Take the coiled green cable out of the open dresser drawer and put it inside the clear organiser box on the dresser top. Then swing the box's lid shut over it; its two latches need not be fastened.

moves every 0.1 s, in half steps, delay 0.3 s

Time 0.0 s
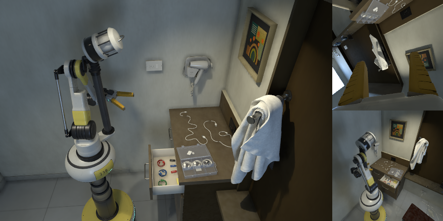C538 R432734576593513465537481591111e371649535

hold
R502484517502496501500
R504456541503488499500
R504428562505482498500
R501406574507476499500
R500390581507474499500
R498382580508474498500
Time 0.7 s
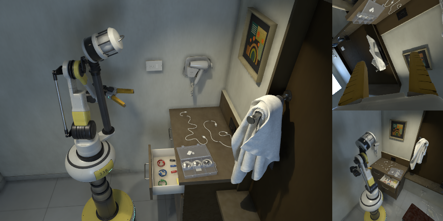C538 R432728581594513470532480592111e371647531

R497376581509474496500
R496372576509476496500
R493370569509478496500
R487368559508478498500
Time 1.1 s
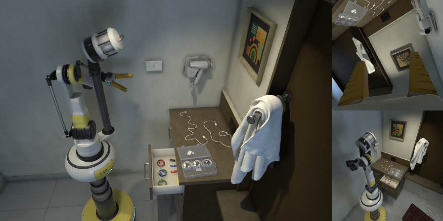C538 R432705598598516487517474595111e371645513

R484366548508478498500
R487368534509480496500
R492364526509482496500
R497364517509482496500
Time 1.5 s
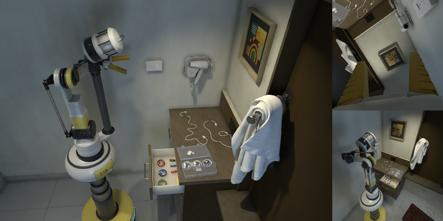C538 R430677612599517502504468595111e371645503

R497358510509482496500
R497362498510484499500
R500358488510486499500
R507356476510488499500
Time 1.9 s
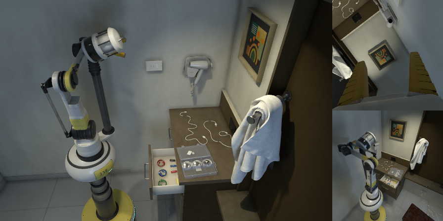C538 R429648617597516515492462592111e371645496

R512358459512490500500
R518370444515494502500
R535388426517502503500
R559408412517510503500
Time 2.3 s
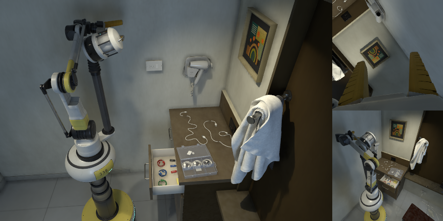C538 R429619613595517525485456588111e371646494

R579436405516520504500
R591462400515528506500
R593486397517534507500
R594500388518540508496
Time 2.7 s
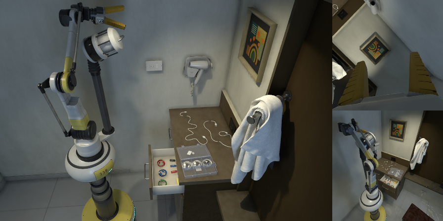C538 R438597596595519524490445583111e370646495

R590510383518542508500
R584518384517544510493
R573526380521546512500
R559534377524546511490
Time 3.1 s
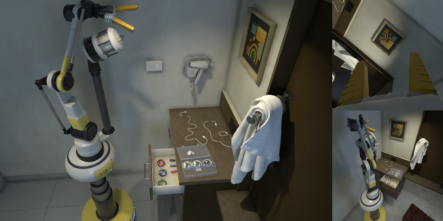C538 R458594574597524504513435575111e367645497

R546542367525548512500
R535550366529550514497
R528552371532550513500
R522552377535550511496
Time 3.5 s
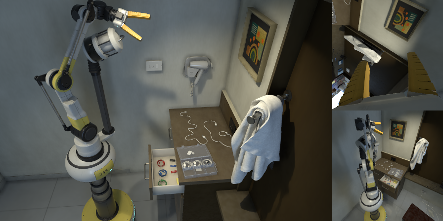C538 R472600548592533479539427556101e364645499

R515556384540552511500
R511564396542552510497
R507572414543550509500
R503576430545548505496
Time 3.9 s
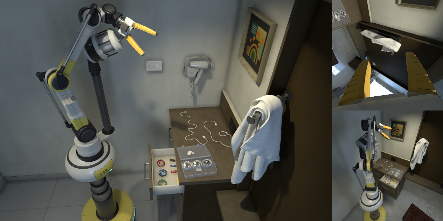C538 R478611521577549459559422519094e361645501

R501580445548546504500
R505586459550544501497
R514592476551540499500
R524594491552538497496
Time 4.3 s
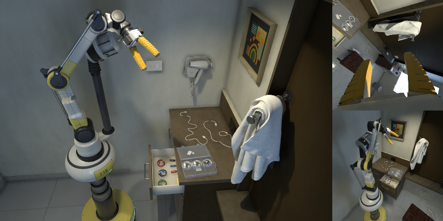C538 R479626504559566455561426472088e361645504

R535600504552538497500
R546610512553536496496
R550620517553534496500
R547624518549530495497
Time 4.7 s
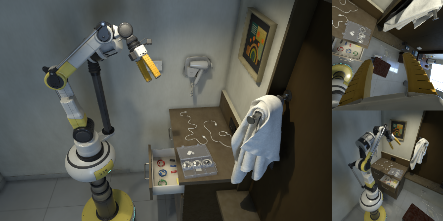C538 R483646500549580467545444431082e358646506

R538608517540524495500
R531588515530516496500
R519556511519510499500
R509522505
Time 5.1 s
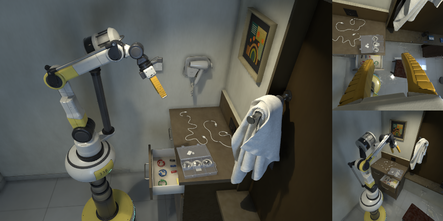C538 R493672503547587486523472407075e357646508

hold
hold
hold
R500504500
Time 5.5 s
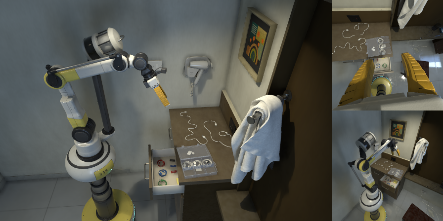C538 R497682505547588493517483403075e357646508

R500510500e497510501
R500520500e498522499
R500530500e500534500
R500540500e497540501
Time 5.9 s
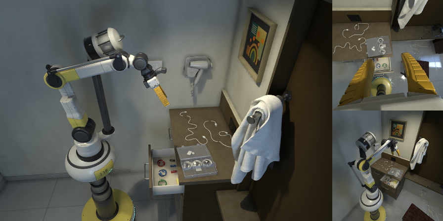C538 R496682505547588493517483403075e357646508

R500548500e497544501
R500554500e496544500
R500550500e497544501
R500544500e497544501
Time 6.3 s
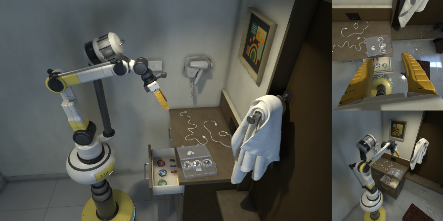C538 R496690505547588493517483403075e357652508

R500540500e500542500
R500542500e497542501
R500544500e497544501
R500544500e497544501
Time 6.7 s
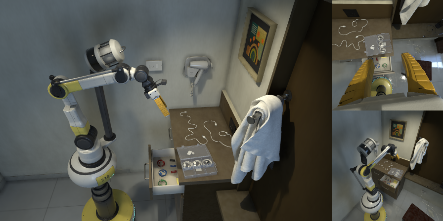C538 R496700505547588493517483403075e357661508

R500546500e497544501
R500542500e497542501
R500542500e497542501
R500538500e500542500
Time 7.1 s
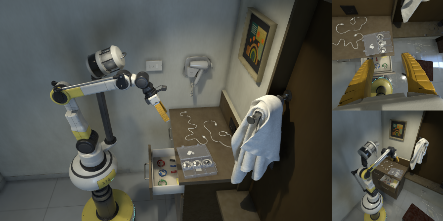C538 R496709505547588493517483403075e357671508

R500544500e497544501
R500544500e497544501
R500540500e497542501
R500540500e498542499
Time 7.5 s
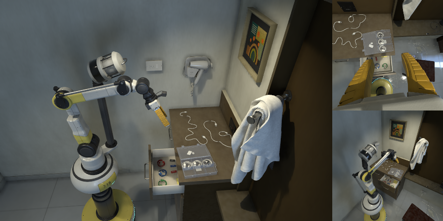C538 R496718505547588493517483403075e357680508

R500544500e497544501
R500544500e497544501
R500542500e497544501
R500536500e500544500
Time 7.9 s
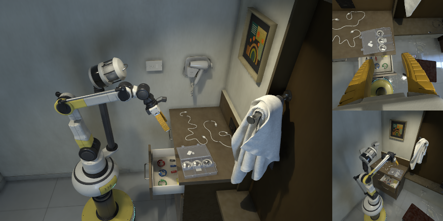C538 R496727505547588493517483403075e357689508

R500526500e500538500
R500518500e500524500
hold
hold
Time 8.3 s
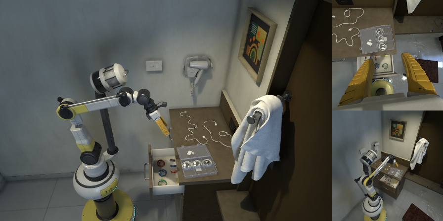C538 R496736505547588493517483403075e357698508

R500508500
R497538501502502505500
R495574502503502511500
R494602499505504516500
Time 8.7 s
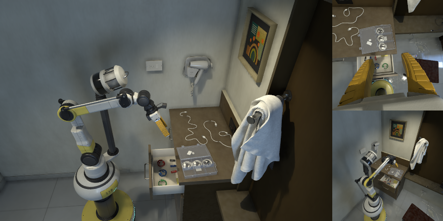C538 R496737505547588493517483403075e358701508

R490616497504506521500
R490624497504506521500
R488626500504506521500
R486624501505506524500
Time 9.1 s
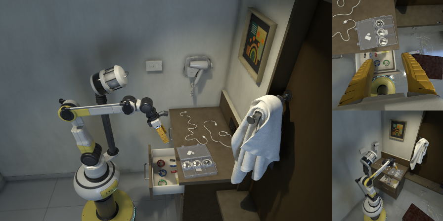C538 R495754505540592494516487402075e358701508

R484620500505504524500
R486618497504504521500
R485616494504506521500
R489618496504506521500
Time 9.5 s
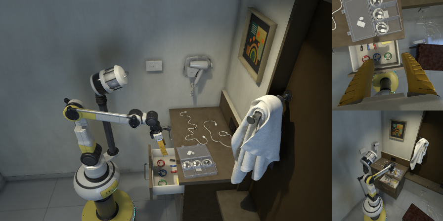C538 R493781505525597496513492401075e366700508

R492616498504504521500
R491616500504504521500
R493614501504504518500
R495604504502504513500
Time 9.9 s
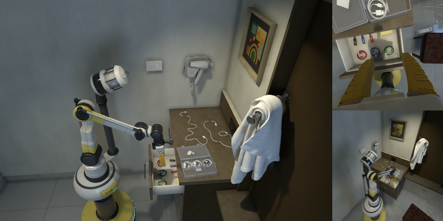C538 R490806504511599498510497401075e380701508

R497600505
R501598503
R500594500
R500584500
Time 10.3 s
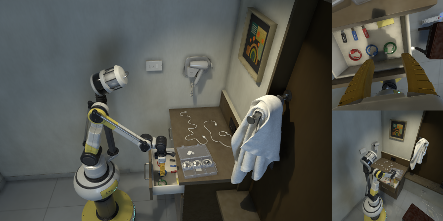C538 R489830504501600500508500400075e400705507

R497572501
R498544499
R500514500
hold
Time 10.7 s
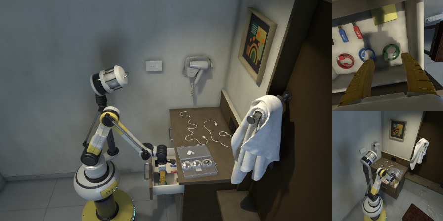C538 R489850504501600500508500400075e415712507

hold
R502520492
R503538483
R503546486
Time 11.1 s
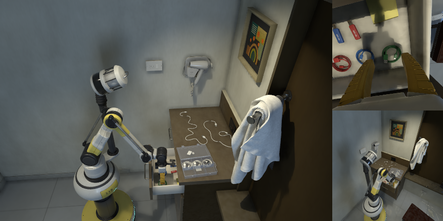C538 R489854504500600500508500400075e420714507

R499542493
R498540495
R500534496
R501522498
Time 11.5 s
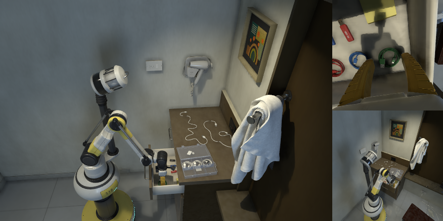C538 R489861502500600501508500400075e426718505

hold
R500508500500500500490
R500508500500500500490
R500508500500500500490
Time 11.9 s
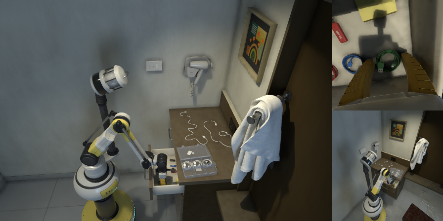C538 R489866501501600500508500400076e431722505

hold
hold
R500510500500500500490
hold
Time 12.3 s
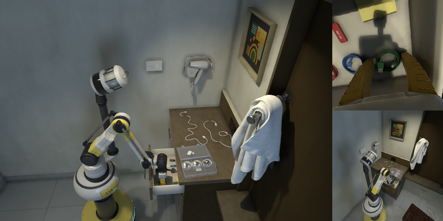C538 R489866501501600500508500400074e431722505

R500510500
R500510500500500500490
R500510500500500500490
R502510501500500500490
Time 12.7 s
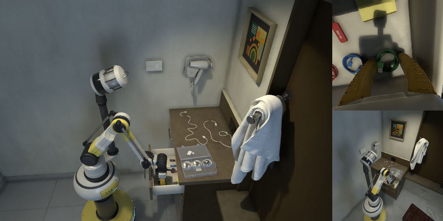C538 R489866501501600500508500400061e430722505

hold
hold
hold
hold
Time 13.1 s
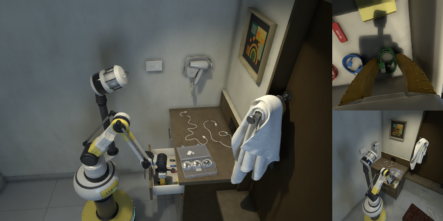C538 R489866501501600500508500400046e430722505

hold
R502482501
R502454501
R500428500
R501416498
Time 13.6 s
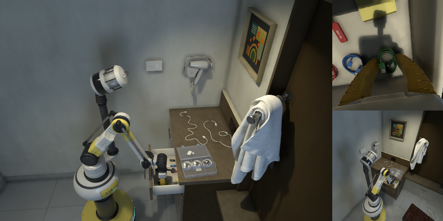C538 R489866501501600500508500400045e430722505

R501414498
R498418499
R498452499
R500484500
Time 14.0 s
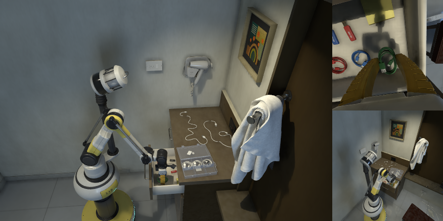C538 R489853501501600500508500400044e420714505

hold
hold
hold
hold
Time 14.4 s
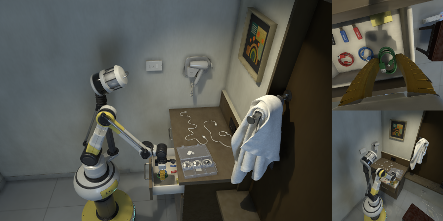C538 R489842501501600500508500400044e411709506

R499462502
R498422503
R497398505
R500396504
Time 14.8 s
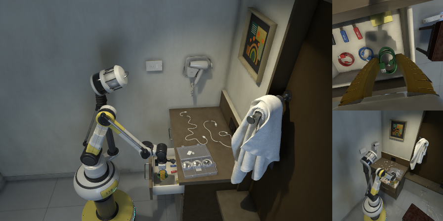C538 R489841501501600500508500400044e411709506

R504394500
R509394496
R540410495502498492500
R572430495503496483500
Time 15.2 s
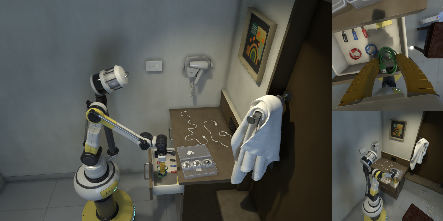C538 R489820502501600500508500400044e397704507

R597460495502496476500
R611484494503496474500
R616500490504496472500
R613504488504496472500
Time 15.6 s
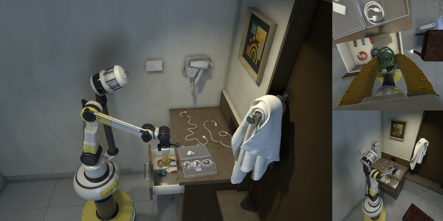C538 R499802501508600501509501400044e390702507

R611506487502496471500
R613508491501496473500
R615506492503496474500
R613502491503496474500
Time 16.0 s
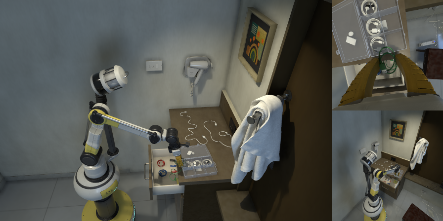C538 R522802499525597504512501401044e401705506

R596500493502496476500
R578500496501496478500
R544500500
R517500498501500494500
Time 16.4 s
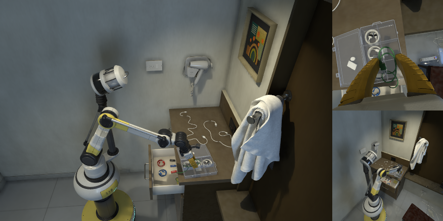C538 R546803497541591507515501401044e414711504

hold
R500500500
hold
hold
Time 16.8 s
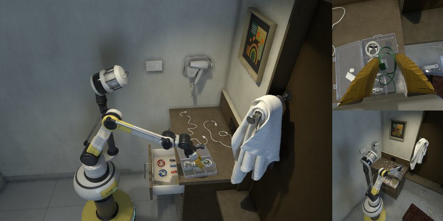C538 R554803496547588508517500401044e419714503

hold
hold
hold
hold
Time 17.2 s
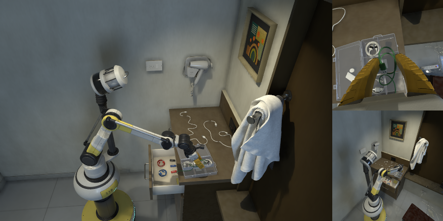C538 R554803496548587508517500401044e419714503

hold
hold
hold
hold
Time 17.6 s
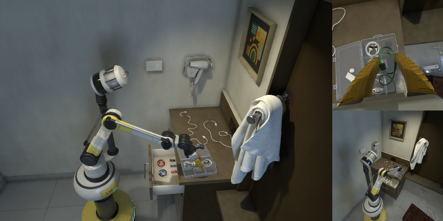C538 R554803496548587508517500401044e419714503

hold
R480492498499500502500
R460482493498500503500
R442472492499500506500
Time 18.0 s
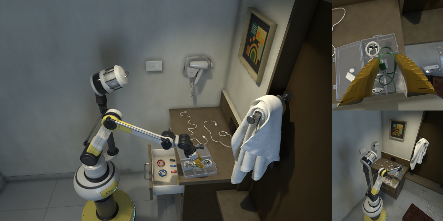C538 R554803496548587508517500401044e419714503

R438472492499500506500
R435470493499500506500
R432466491498500508500
R437468494500500509500
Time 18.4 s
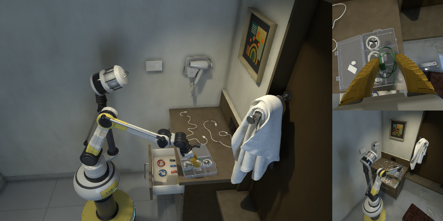C538 R545799495545589508517500401044e413710503

R438468499500500509500
R438464499500500509500
R444458498498498508500
R449452496500498509500
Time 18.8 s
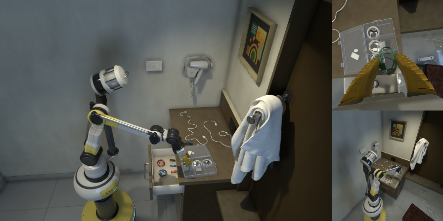C538 R531792494541591507517500401044e401705504

R454448497500500509500
R458442497499500511500
R464436498499500511500
R476434498498500512500
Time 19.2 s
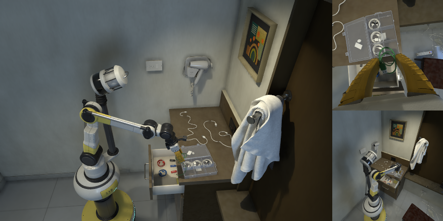C538 R519783494535593507517500402044e390702506

R483432497498500512500
R492432498499500511500
R497432498497500510500
R504430498498500508500
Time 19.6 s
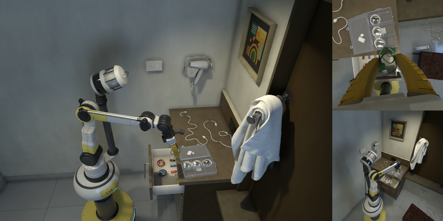C538 R512769493528596505517500402044e385701506

R510432499498500508500
R509444496499500506500
R506460497499500506500
R504478498
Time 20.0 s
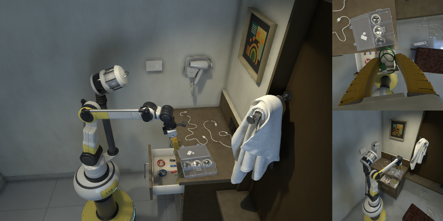C538 R512754493521598504517500402044e388702506

hold
hold
hold
hold
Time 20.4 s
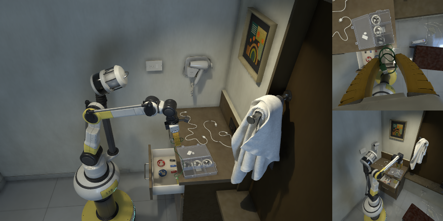C538 R513746492517598503517500402044e394703505

hold
hold
hold
hold
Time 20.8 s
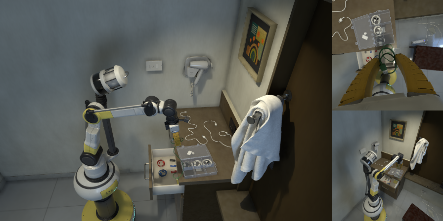C538 R513746492518598503517500402044e394703505

R488510498501500498500
R473520494
R462524494502500497500
R461524496
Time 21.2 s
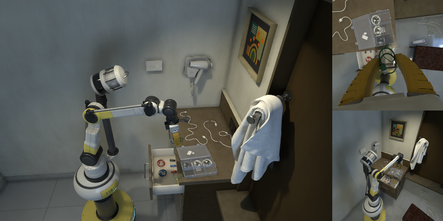C538 R513746492518598503517500402044e394703505

R460526493499500497500
R461524492499500497500
R458518492500500496500
R461506492501500494500
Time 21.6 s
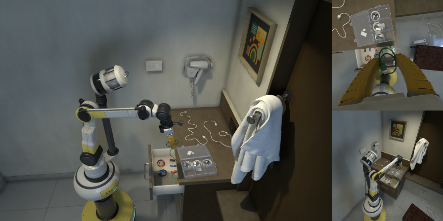C538 R505752491520598504517500402044e385701506

R472480493502500492500
R485454494502500492500
R496438500502500492500
R500438504500500491500
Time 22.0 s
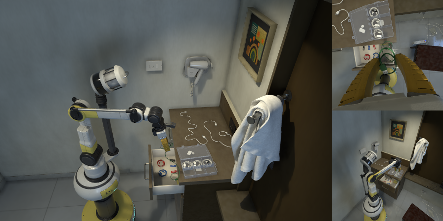C538 R497754489525597504517500402044e374700508

R503438502500500491500
R508440498501500489500
R515442497502500488500
R517444498502500488500
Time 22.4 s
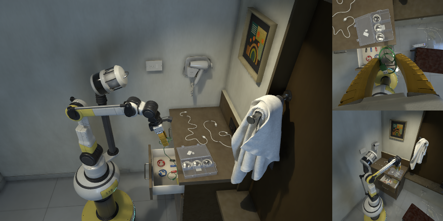C538 R495742489530595505517500402044e370700509

R514452499501500489500
R512462500502500492500
R506478501
R503492499
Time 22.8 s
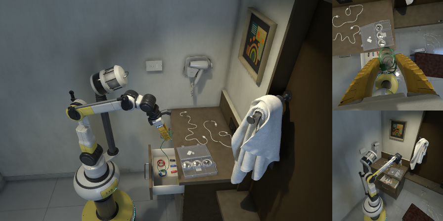C538 R498729489538592507517500402044e371700508

hold
hold
hold
hold
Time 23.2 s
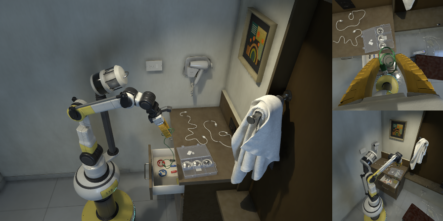C538 R499725489540591507517500402044e372700508

hold
hold
hold
hold
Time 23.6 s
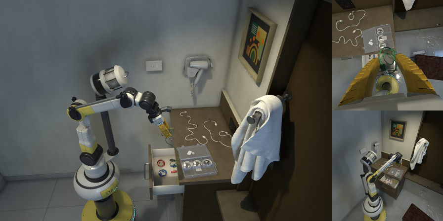C538 R499726489540591507517500402044e372700508

hold
hold
hold
hold
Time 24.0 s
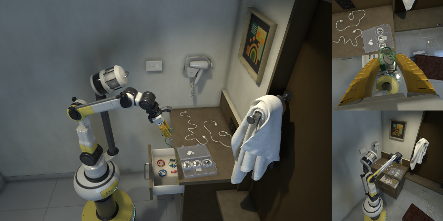C538 R499726489540591507517500402044e372700508

hold
hold
hold
hold
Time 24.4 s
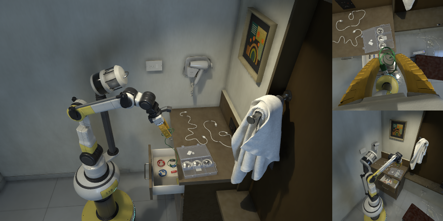C538 R499726489540591507517500402044e372700508

hold
hold
hold
hold
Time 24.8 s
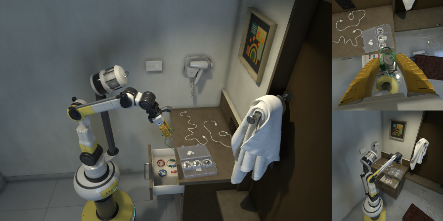C538 R499726489540591507517500402044e372700508

hold
hold
hold
hold
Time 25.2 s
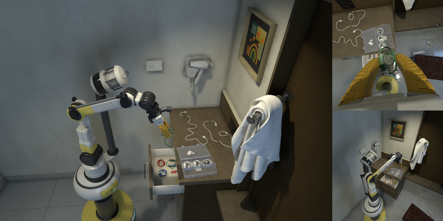C538 R499726489540591507517500402044e372700508

hold
hold
hold
hold
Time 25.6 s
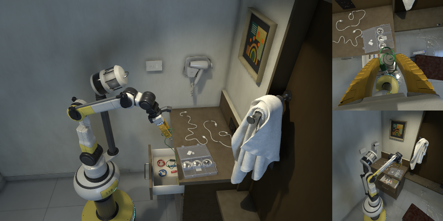C538 R499726489540591507517500402044e372700508

hold
hold
hold
R502500501
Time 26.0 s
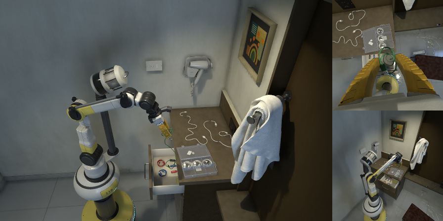C538 R499726489540591507517500402044e372700508

R509502500
R517506503
R527512501
R535516504
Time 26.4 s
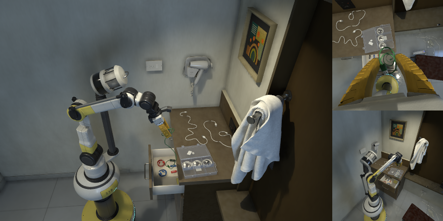C538 R500726489540591507517500402044e372700508

R546520503
R555522504
R564524504
R568524506
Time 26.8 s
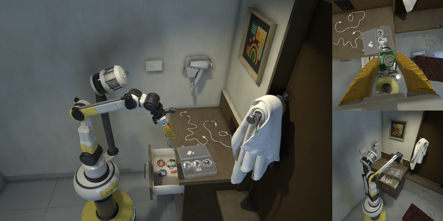C538 R506728489540591507517500402044e376700507

R562524508499500497500
R554522506
R547520506
R543520506
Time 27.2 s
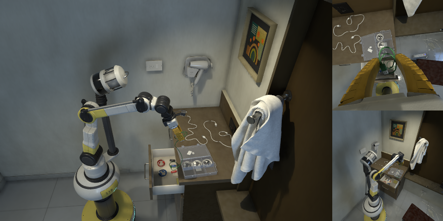C538 R520734490540591507518500402044e388702505

R529514505
R517508503
R509504500
R505502498
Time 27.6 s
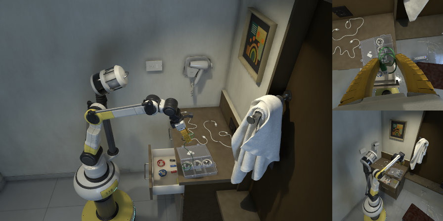C538 R529738492540591507518500402044e397704504

hold
R500500500
hold
hold
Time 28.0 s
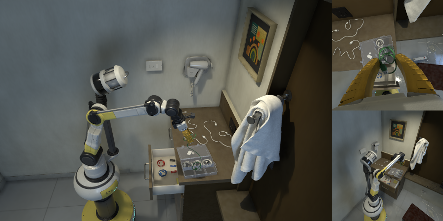C538 R531739492541591507518500402044e399705504

hold
hold
hold
hold
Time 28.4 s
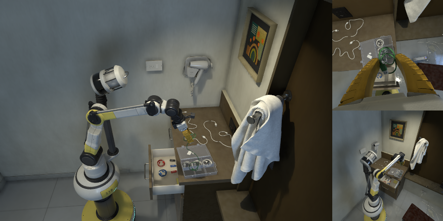C538 R531739492541591507517500402044e399705504

hold
hold
hold
hold
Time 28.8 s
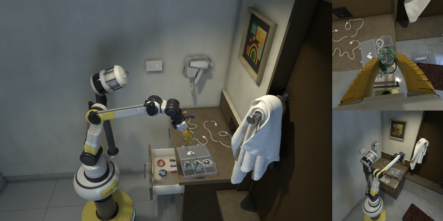C538 R531739492541591507517500402044e399705504

hold
hold
hold
hold
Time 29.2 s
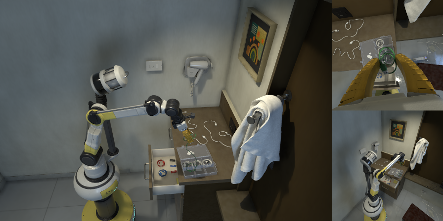C538 R531739492541591507517500402044e399705504

hold
hold
hold
hold
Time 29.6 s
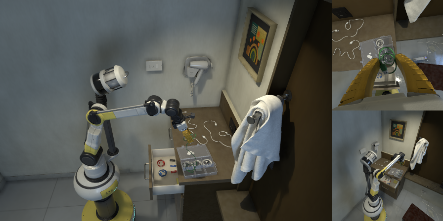C538 R531739492541591507517500402044e399705504

hold
hold
hold
hold
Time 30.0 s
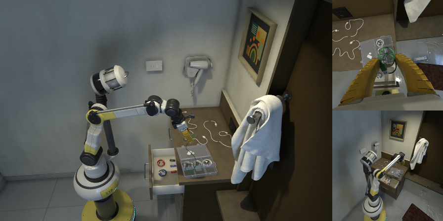C538 R531739492541591507517500402044e399705504

hold
hold
hold
hold
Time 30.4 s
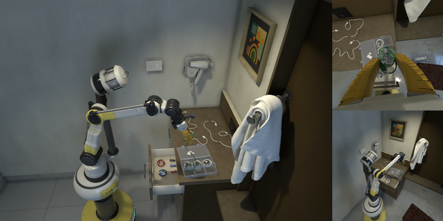C538 R531739492541591507517500402044e399705504

R500512500
R503524499
R503530499
R502532501
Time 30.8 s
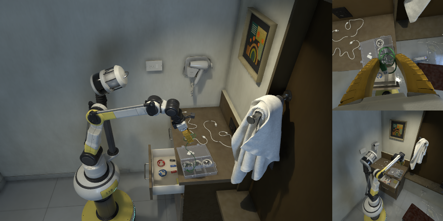C538 R531739492541591507517500402044e399705504

R500530500
R501528498
R499528497
R498530499
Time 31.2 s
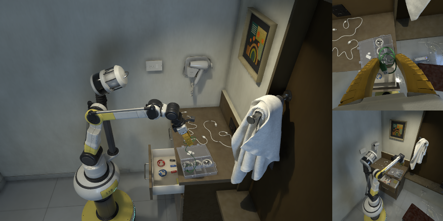C538 R532746492541591507517500402044e397704504

R500536500
R503544499
R504550500
R504552500
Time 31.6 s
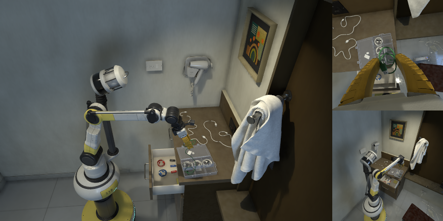C538 R532752491541591507517500402044e396704504

R503552502
R502550504
R503552502
R503550499
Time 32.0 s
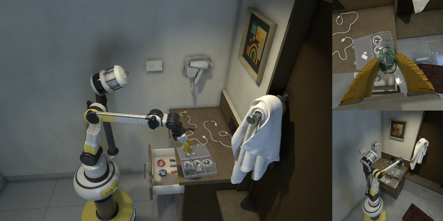C538 R533763491541591507517500402044e396704504

R502550501
R501548503
R503542502
R506534501
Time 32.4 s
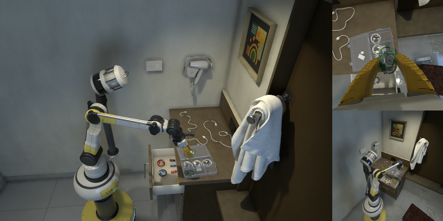C538 R533774492541591507517500402044e397704504

R503518502
hold
hold
R500500500
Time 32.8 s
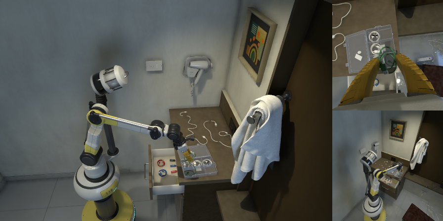C538 R534782492541591507517500402044e399705504

hold
hold
hold
hold
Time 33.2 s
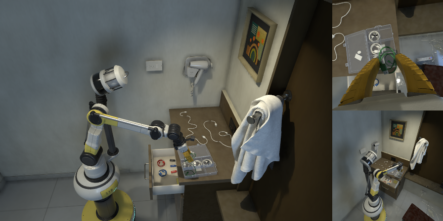C538 R534782492541591507517500402044e400705504

hold
hold
hold
hold
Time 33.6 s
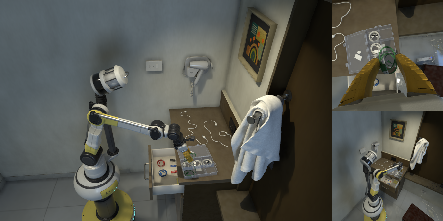C538 R534782492541591507517500402044e400705504

hold
hold
hold
R500500500495484502500
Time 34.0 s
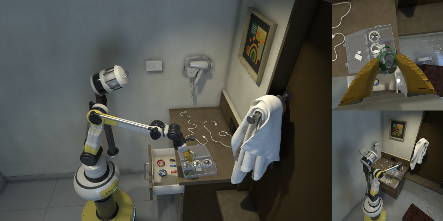C538 R534782492541591507517500402044e400705504

R500498500489468503500
R500496500485456505500
R500496500483450506500
R500496500481446505500
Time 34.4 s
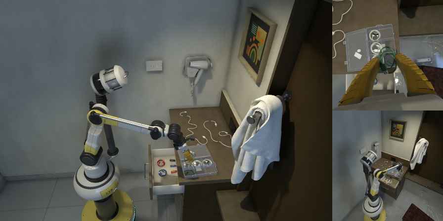C538 R534782492540591508525497403044e400705504

R500496500481446505500
R500496500481448505500
R500498500483448506500
R500498500483448506500
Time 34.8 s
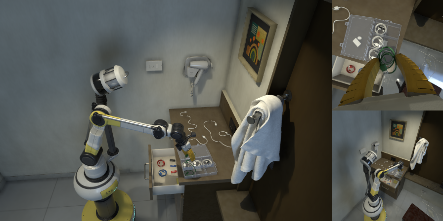C538 R534781492533594509559487420044e403706503

R501498498481446505500
R498500499481446505500
R498498499482446504500
R500500500485446503500
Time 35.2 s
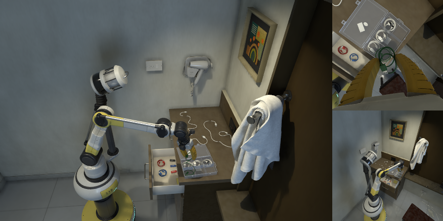C538 R534781492525596508585482451044e408708503

R502500501489446503500
R502502501491446504500
R501504498491446504500
R500504500490444501500
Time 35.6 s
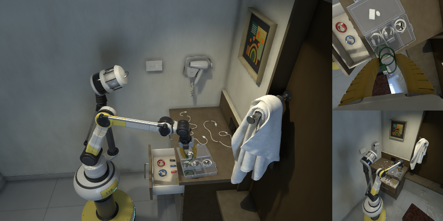C538 R534781492520598505598480490044e410709503

R500504500490444501500
R500504500492446502500
R503504499491444504500
R501504498491446504500
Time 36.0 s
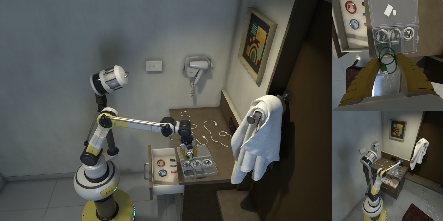C538 R534781492516599505593483532044e413711503

R500506500492444502500
R500506500492444502500
R502506501492446502500
R502504501492452502500
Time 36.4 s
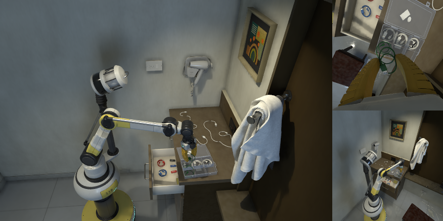C538 R534782492511599504573489568044e416712503

R500502500492458502500
R500502500495476502500
R500502500500492500500
R500500500
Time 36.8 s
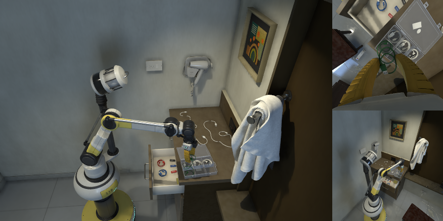C538 R534783492508600502542495590044e418713503

R500498500500500500500
hold
hold
hold
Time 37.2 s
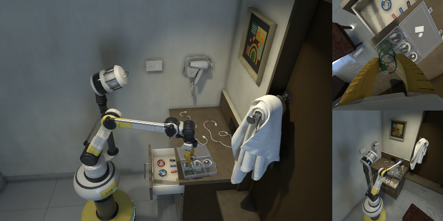C538 R534784492508600502536495593044e418714503

hold
hold
hold
R500502500
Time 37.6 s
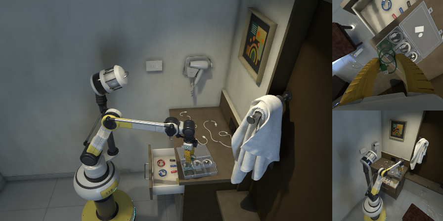C538 R534783492508600502536496593044e418714503

R503512499
R505522498
R510528499
R511530497
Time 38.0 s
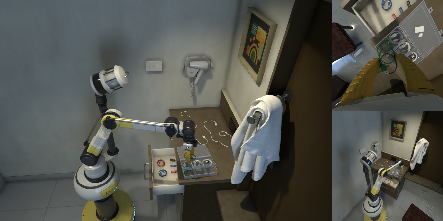C538 R534784492508600502536496593044e418714503

R510532499
R508532498
R504532500
R503532499
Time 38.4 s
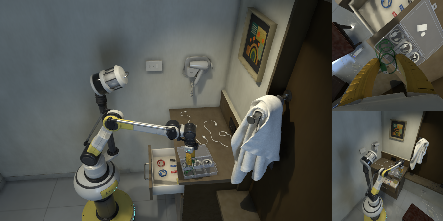C538 R536790492508600502536496593044e421715503

R499530502
R499530502
R496532502
R496534502
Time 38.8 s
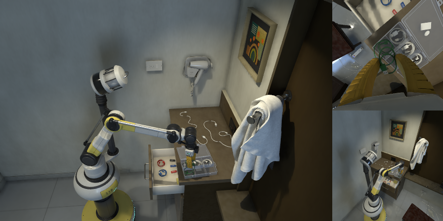C538 R537797492508600502536496593044e423716503

R496530502
R496526502
R496514502
hold
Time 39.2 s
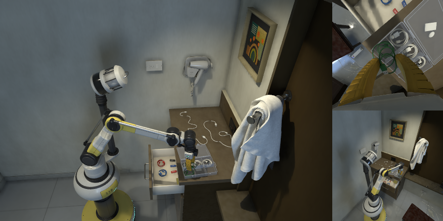C538 R537804492508600502536496593044e423717503

R500500500
hold
R502500501
R505502507
R508504514
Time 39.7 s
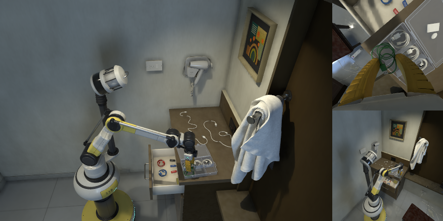C538 R536807492508600502536496593044e424717503

R510506519
R511506518
R508512514
R506516510
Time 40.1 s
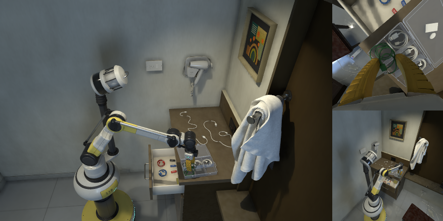C538 R537807494508600502536496593044e425718503

R502518505
R498520499
R498522496
R498520496
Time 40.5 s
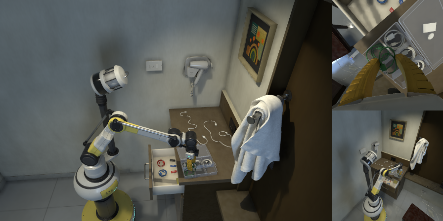C538 R539810497508600501536496593044e426719504

R499512497
hold
hold
hold
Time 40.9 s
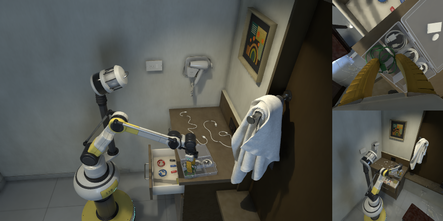C538 R538814497508600502536496593044e427720504

R496500507500494504500
R493500512498490508500
R492502514497488510500
R491502511497488510500
R492502502498492508500
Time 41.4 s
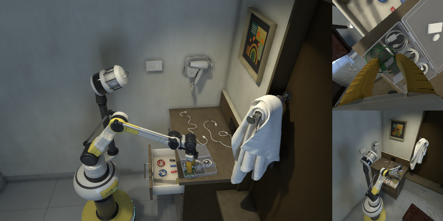C538 R538814497507600502534496594044e428720504

R494502494500496504500
R496500486501498503500
R498498483
R501500482
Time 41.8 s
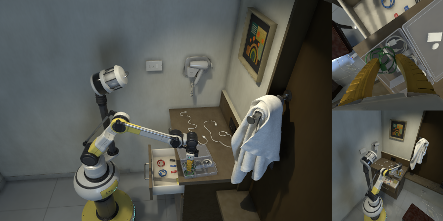C538 R537815499500600500527500596044e430721505

R500500484
R499500490
hold
hold
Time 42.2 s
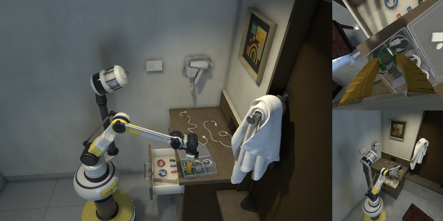C538 R536815496499600500526500597044e430722504

hold
R500500500500500500508
R499500502
hold
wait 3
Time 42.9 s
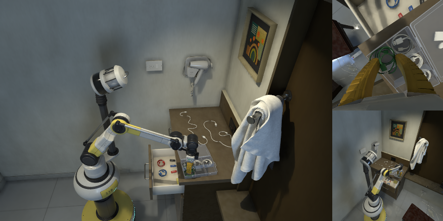C538 R536815495499600500526500597044e430722503

R500498500500500500508
hold
R502498501500500500509
hold
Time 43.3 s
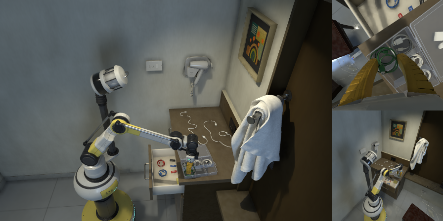C538 R536815495499600500526500597053e430722503

hold
hold
hold
hold
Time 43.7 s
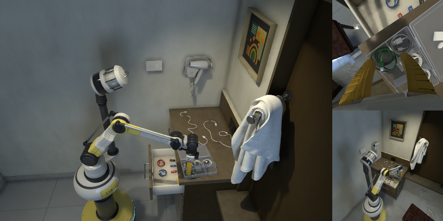C538 R536814495499600500526500597070e430722504

hold
R500498500500506500497
R502488501500534500507
R504478500500564500490
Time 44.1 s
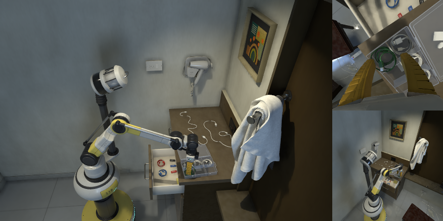C538 R536814495499600500526500597070e430722504

R505484498500582500500
R504494498500590500500
R504500498500592500486
R504500498500592500486
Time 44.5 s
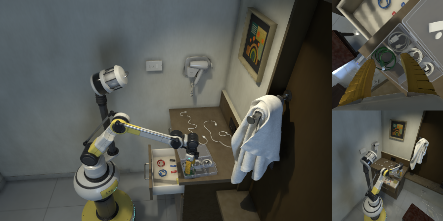C538 R536812495499600500549500587070e430721504

R505502498500592500500
R506502497500592500493
R505502496500592500500
R505500496500594500493
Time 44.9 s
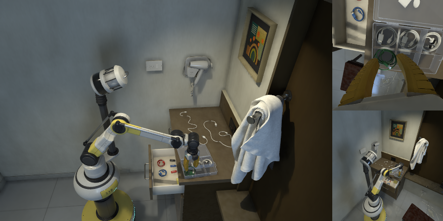C538 R537811494499600501593500537048e430722503

R504500498500594500500
R504502498499592502492
R505502496499594502500
R506502497500594500493
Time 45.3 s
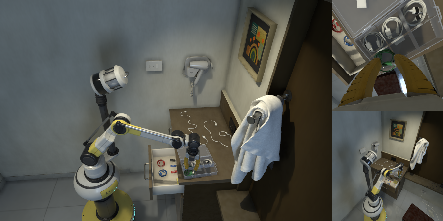C538 R538811494500600501595500470035e431722503

R505502498500592500500
R503502499500584500500
R503502499500554500500
hold
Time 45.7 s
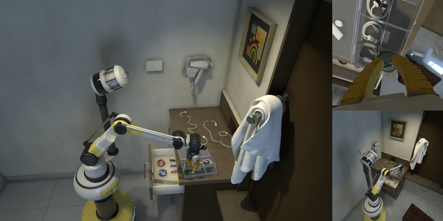C538 R540812493500600501555500416022e432723503

hold
hold
R497504498500500500506
R493508496
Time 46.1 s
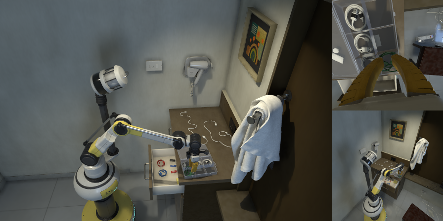C538 R540812493500600500517500401022e433724503

R495514497
R498516499
R500520500500500500506
R499522502500500500496
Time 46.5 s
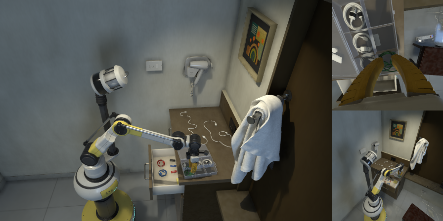C538 R539813492500600500517500401022e432724503

R499522502
R500522500
R501514498
hold
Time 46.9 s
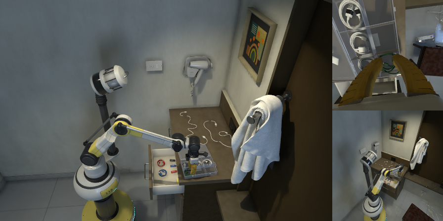C538 R539817493501600500517500401025e433724503

hold
hold
hold
hold
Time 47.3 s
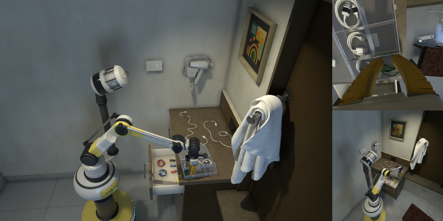C538 R539820492501600500517500401025e434725502

R502480501
R501458503498498499504
R493448512498486492500
R485450522495470485500
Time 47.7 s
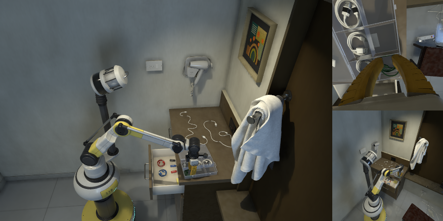C538 R539819492500600500517500401025e434725502

R481456529491458479500
R481464533490450473503
R478478534488448472500
R478490534488448472503
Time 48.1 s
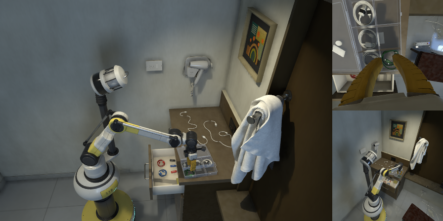C538 R537809496508600498532496405029e427720504

R479496537488446472500
R478498538489444471503
R477498540491446472500
R478498538490448473503
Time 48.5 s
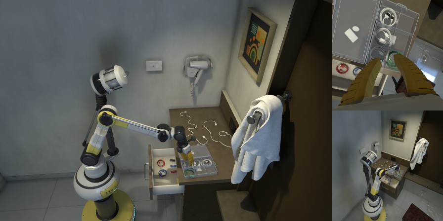C538 R533805503529596496562478425036e412710507

R479498537490448473500
R478496538490446473500
R477496537490446473500
R478498536489446471506
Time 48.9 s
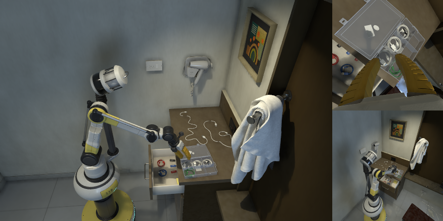C538 R528804511548588504580459456044e399705509

R478498536491446472500
R476498539490446473503
R475498541490446473500
R476498539490446473500
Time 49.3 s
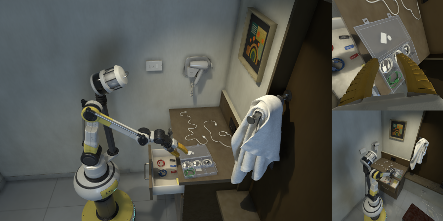C538 R523804519561577519579439494050e391702508

R479496532491454476500
R485496526492462482500
R491498516496476491500
R497500505499490497505
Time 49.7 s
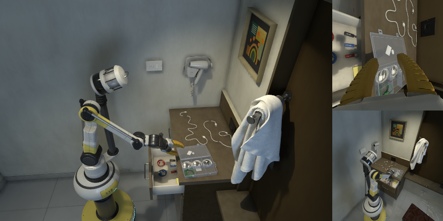C538 R518803528564567537562426527054e388702508

hold
hold
hold
R500500500500500500497
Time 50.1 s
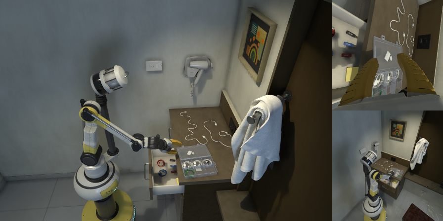C538 R517803530563564544552424538054e388702507

hold
hold
R506526501500500500507
R512552500
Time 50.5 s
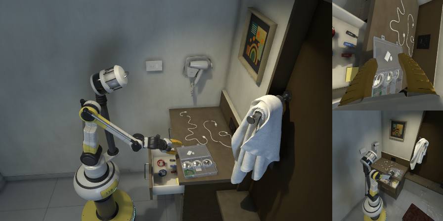C538 R517803530562564544552424538059e388702507

R516564500
R513558501
R516538504
R520520505
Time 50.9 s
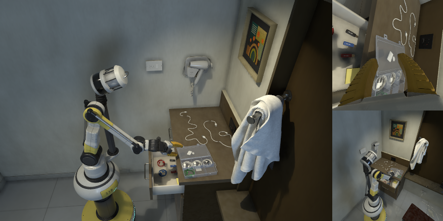C538 R518810530563564544552423537057e394703507

R519506504
R514500503503502499500
R511496501512504491500
R503488499523506483500
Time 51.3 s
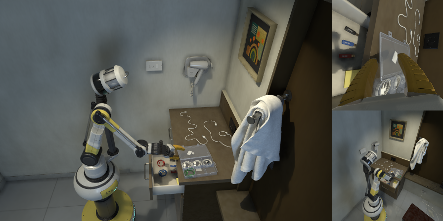C538 R522817531562565544553424538057e404706507

R498482495533510478500
R498478492542512475490
R497478489546512480500
R500480488547514490500
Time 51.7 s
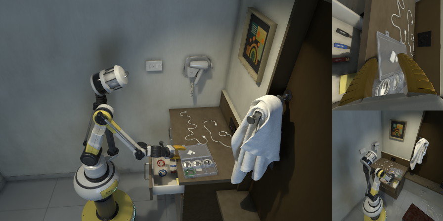C538 R523815531569554548547416527057e407708506

R501482489543516506500
R503486490539518520488
R502488488539518529500
R503490486538518531496
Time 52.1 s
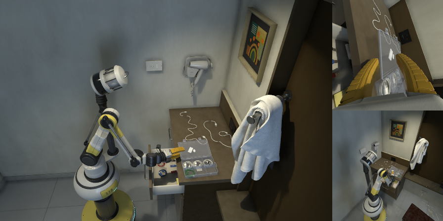C538 R523811529579529554539408492048e415712502

R505490487538520531500
R505488487539520529500
R506490485539520529500
R507492483541520528497
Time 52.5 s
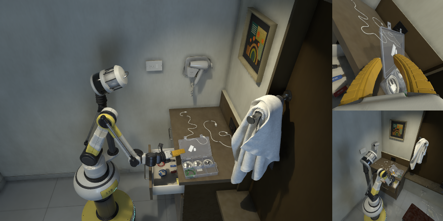C538 R524809526580530552553424462034e413711502

R505492482540520527507
R504492481540520527500
R505494480540520527500
R506494481540520527507
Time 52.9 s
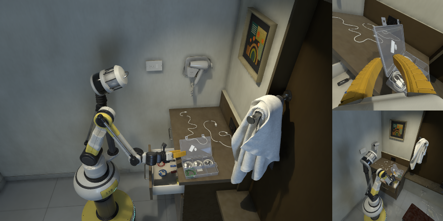C538 R525807523581532549558452435031e409709502

R509484489537520528500
R511470493535520531500
R515452486533520535500
R518444473533520535500
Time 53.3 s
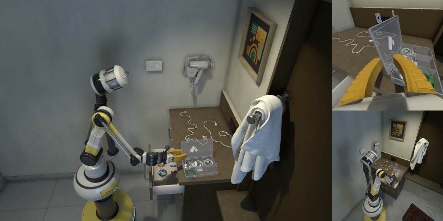C538 R526805519581534547554486417031e407708502

R518468457534522533500
R515500446534524529515
R512520442538524526500
R509526448540524523503
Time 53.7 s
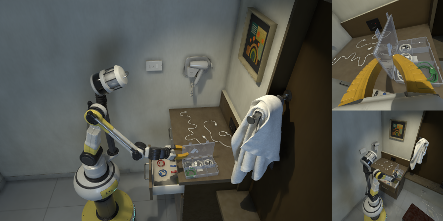C538 R529795515578544545540520411029e397704503

R509532452540526523500
R509536457539524524505
R507536463536522522500
R506534469533520519500
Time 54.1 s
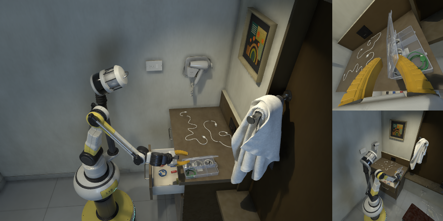C538 R531799503577546544518551416030e401706500

R503522483519514511500
R499508493506506506500
hold
hold
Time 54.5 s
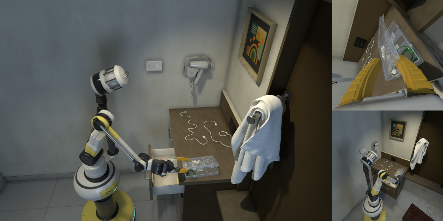C538 R533807496577546544497572431035e408709495

hold
hold
R483500497
R466500492
R455496490
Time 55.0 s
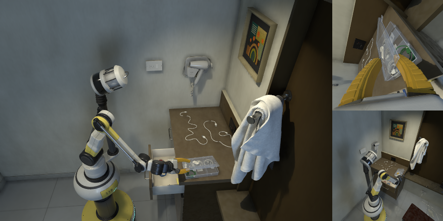C538 R533807495577547543495572431035e409709495

R455490490500500500517
R454478492
R452464496500500500535
R454458497
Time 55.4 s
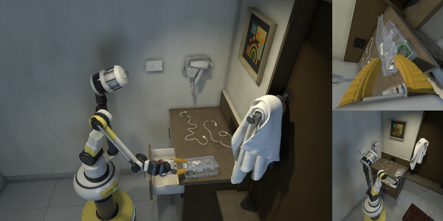C538 R527807494577547543495572431035e405708495

R462460494
R480474495
hold
R501500498
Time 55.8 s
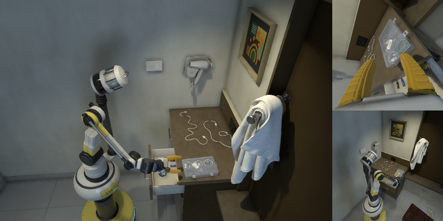C538 R517800493577547543495572431070e393704498

hold
hold
hold
hold
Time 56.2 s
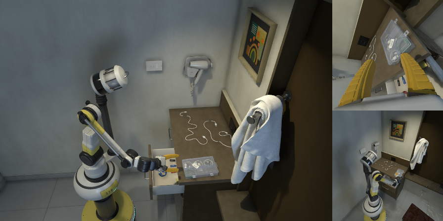C538 R514797492577547543495572431070e389703500

hold
hold
hold
hold
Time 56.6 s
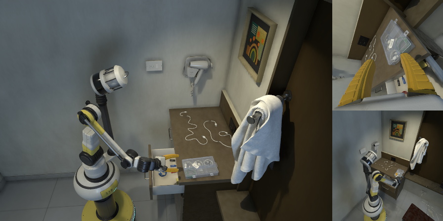C538 R514797492577547543495572431070e389703500

hold
hold
hold
hold
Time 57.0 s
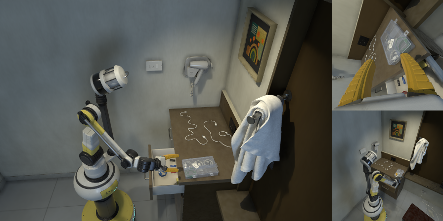C538 R514797492577547543495572431070e389703500

done
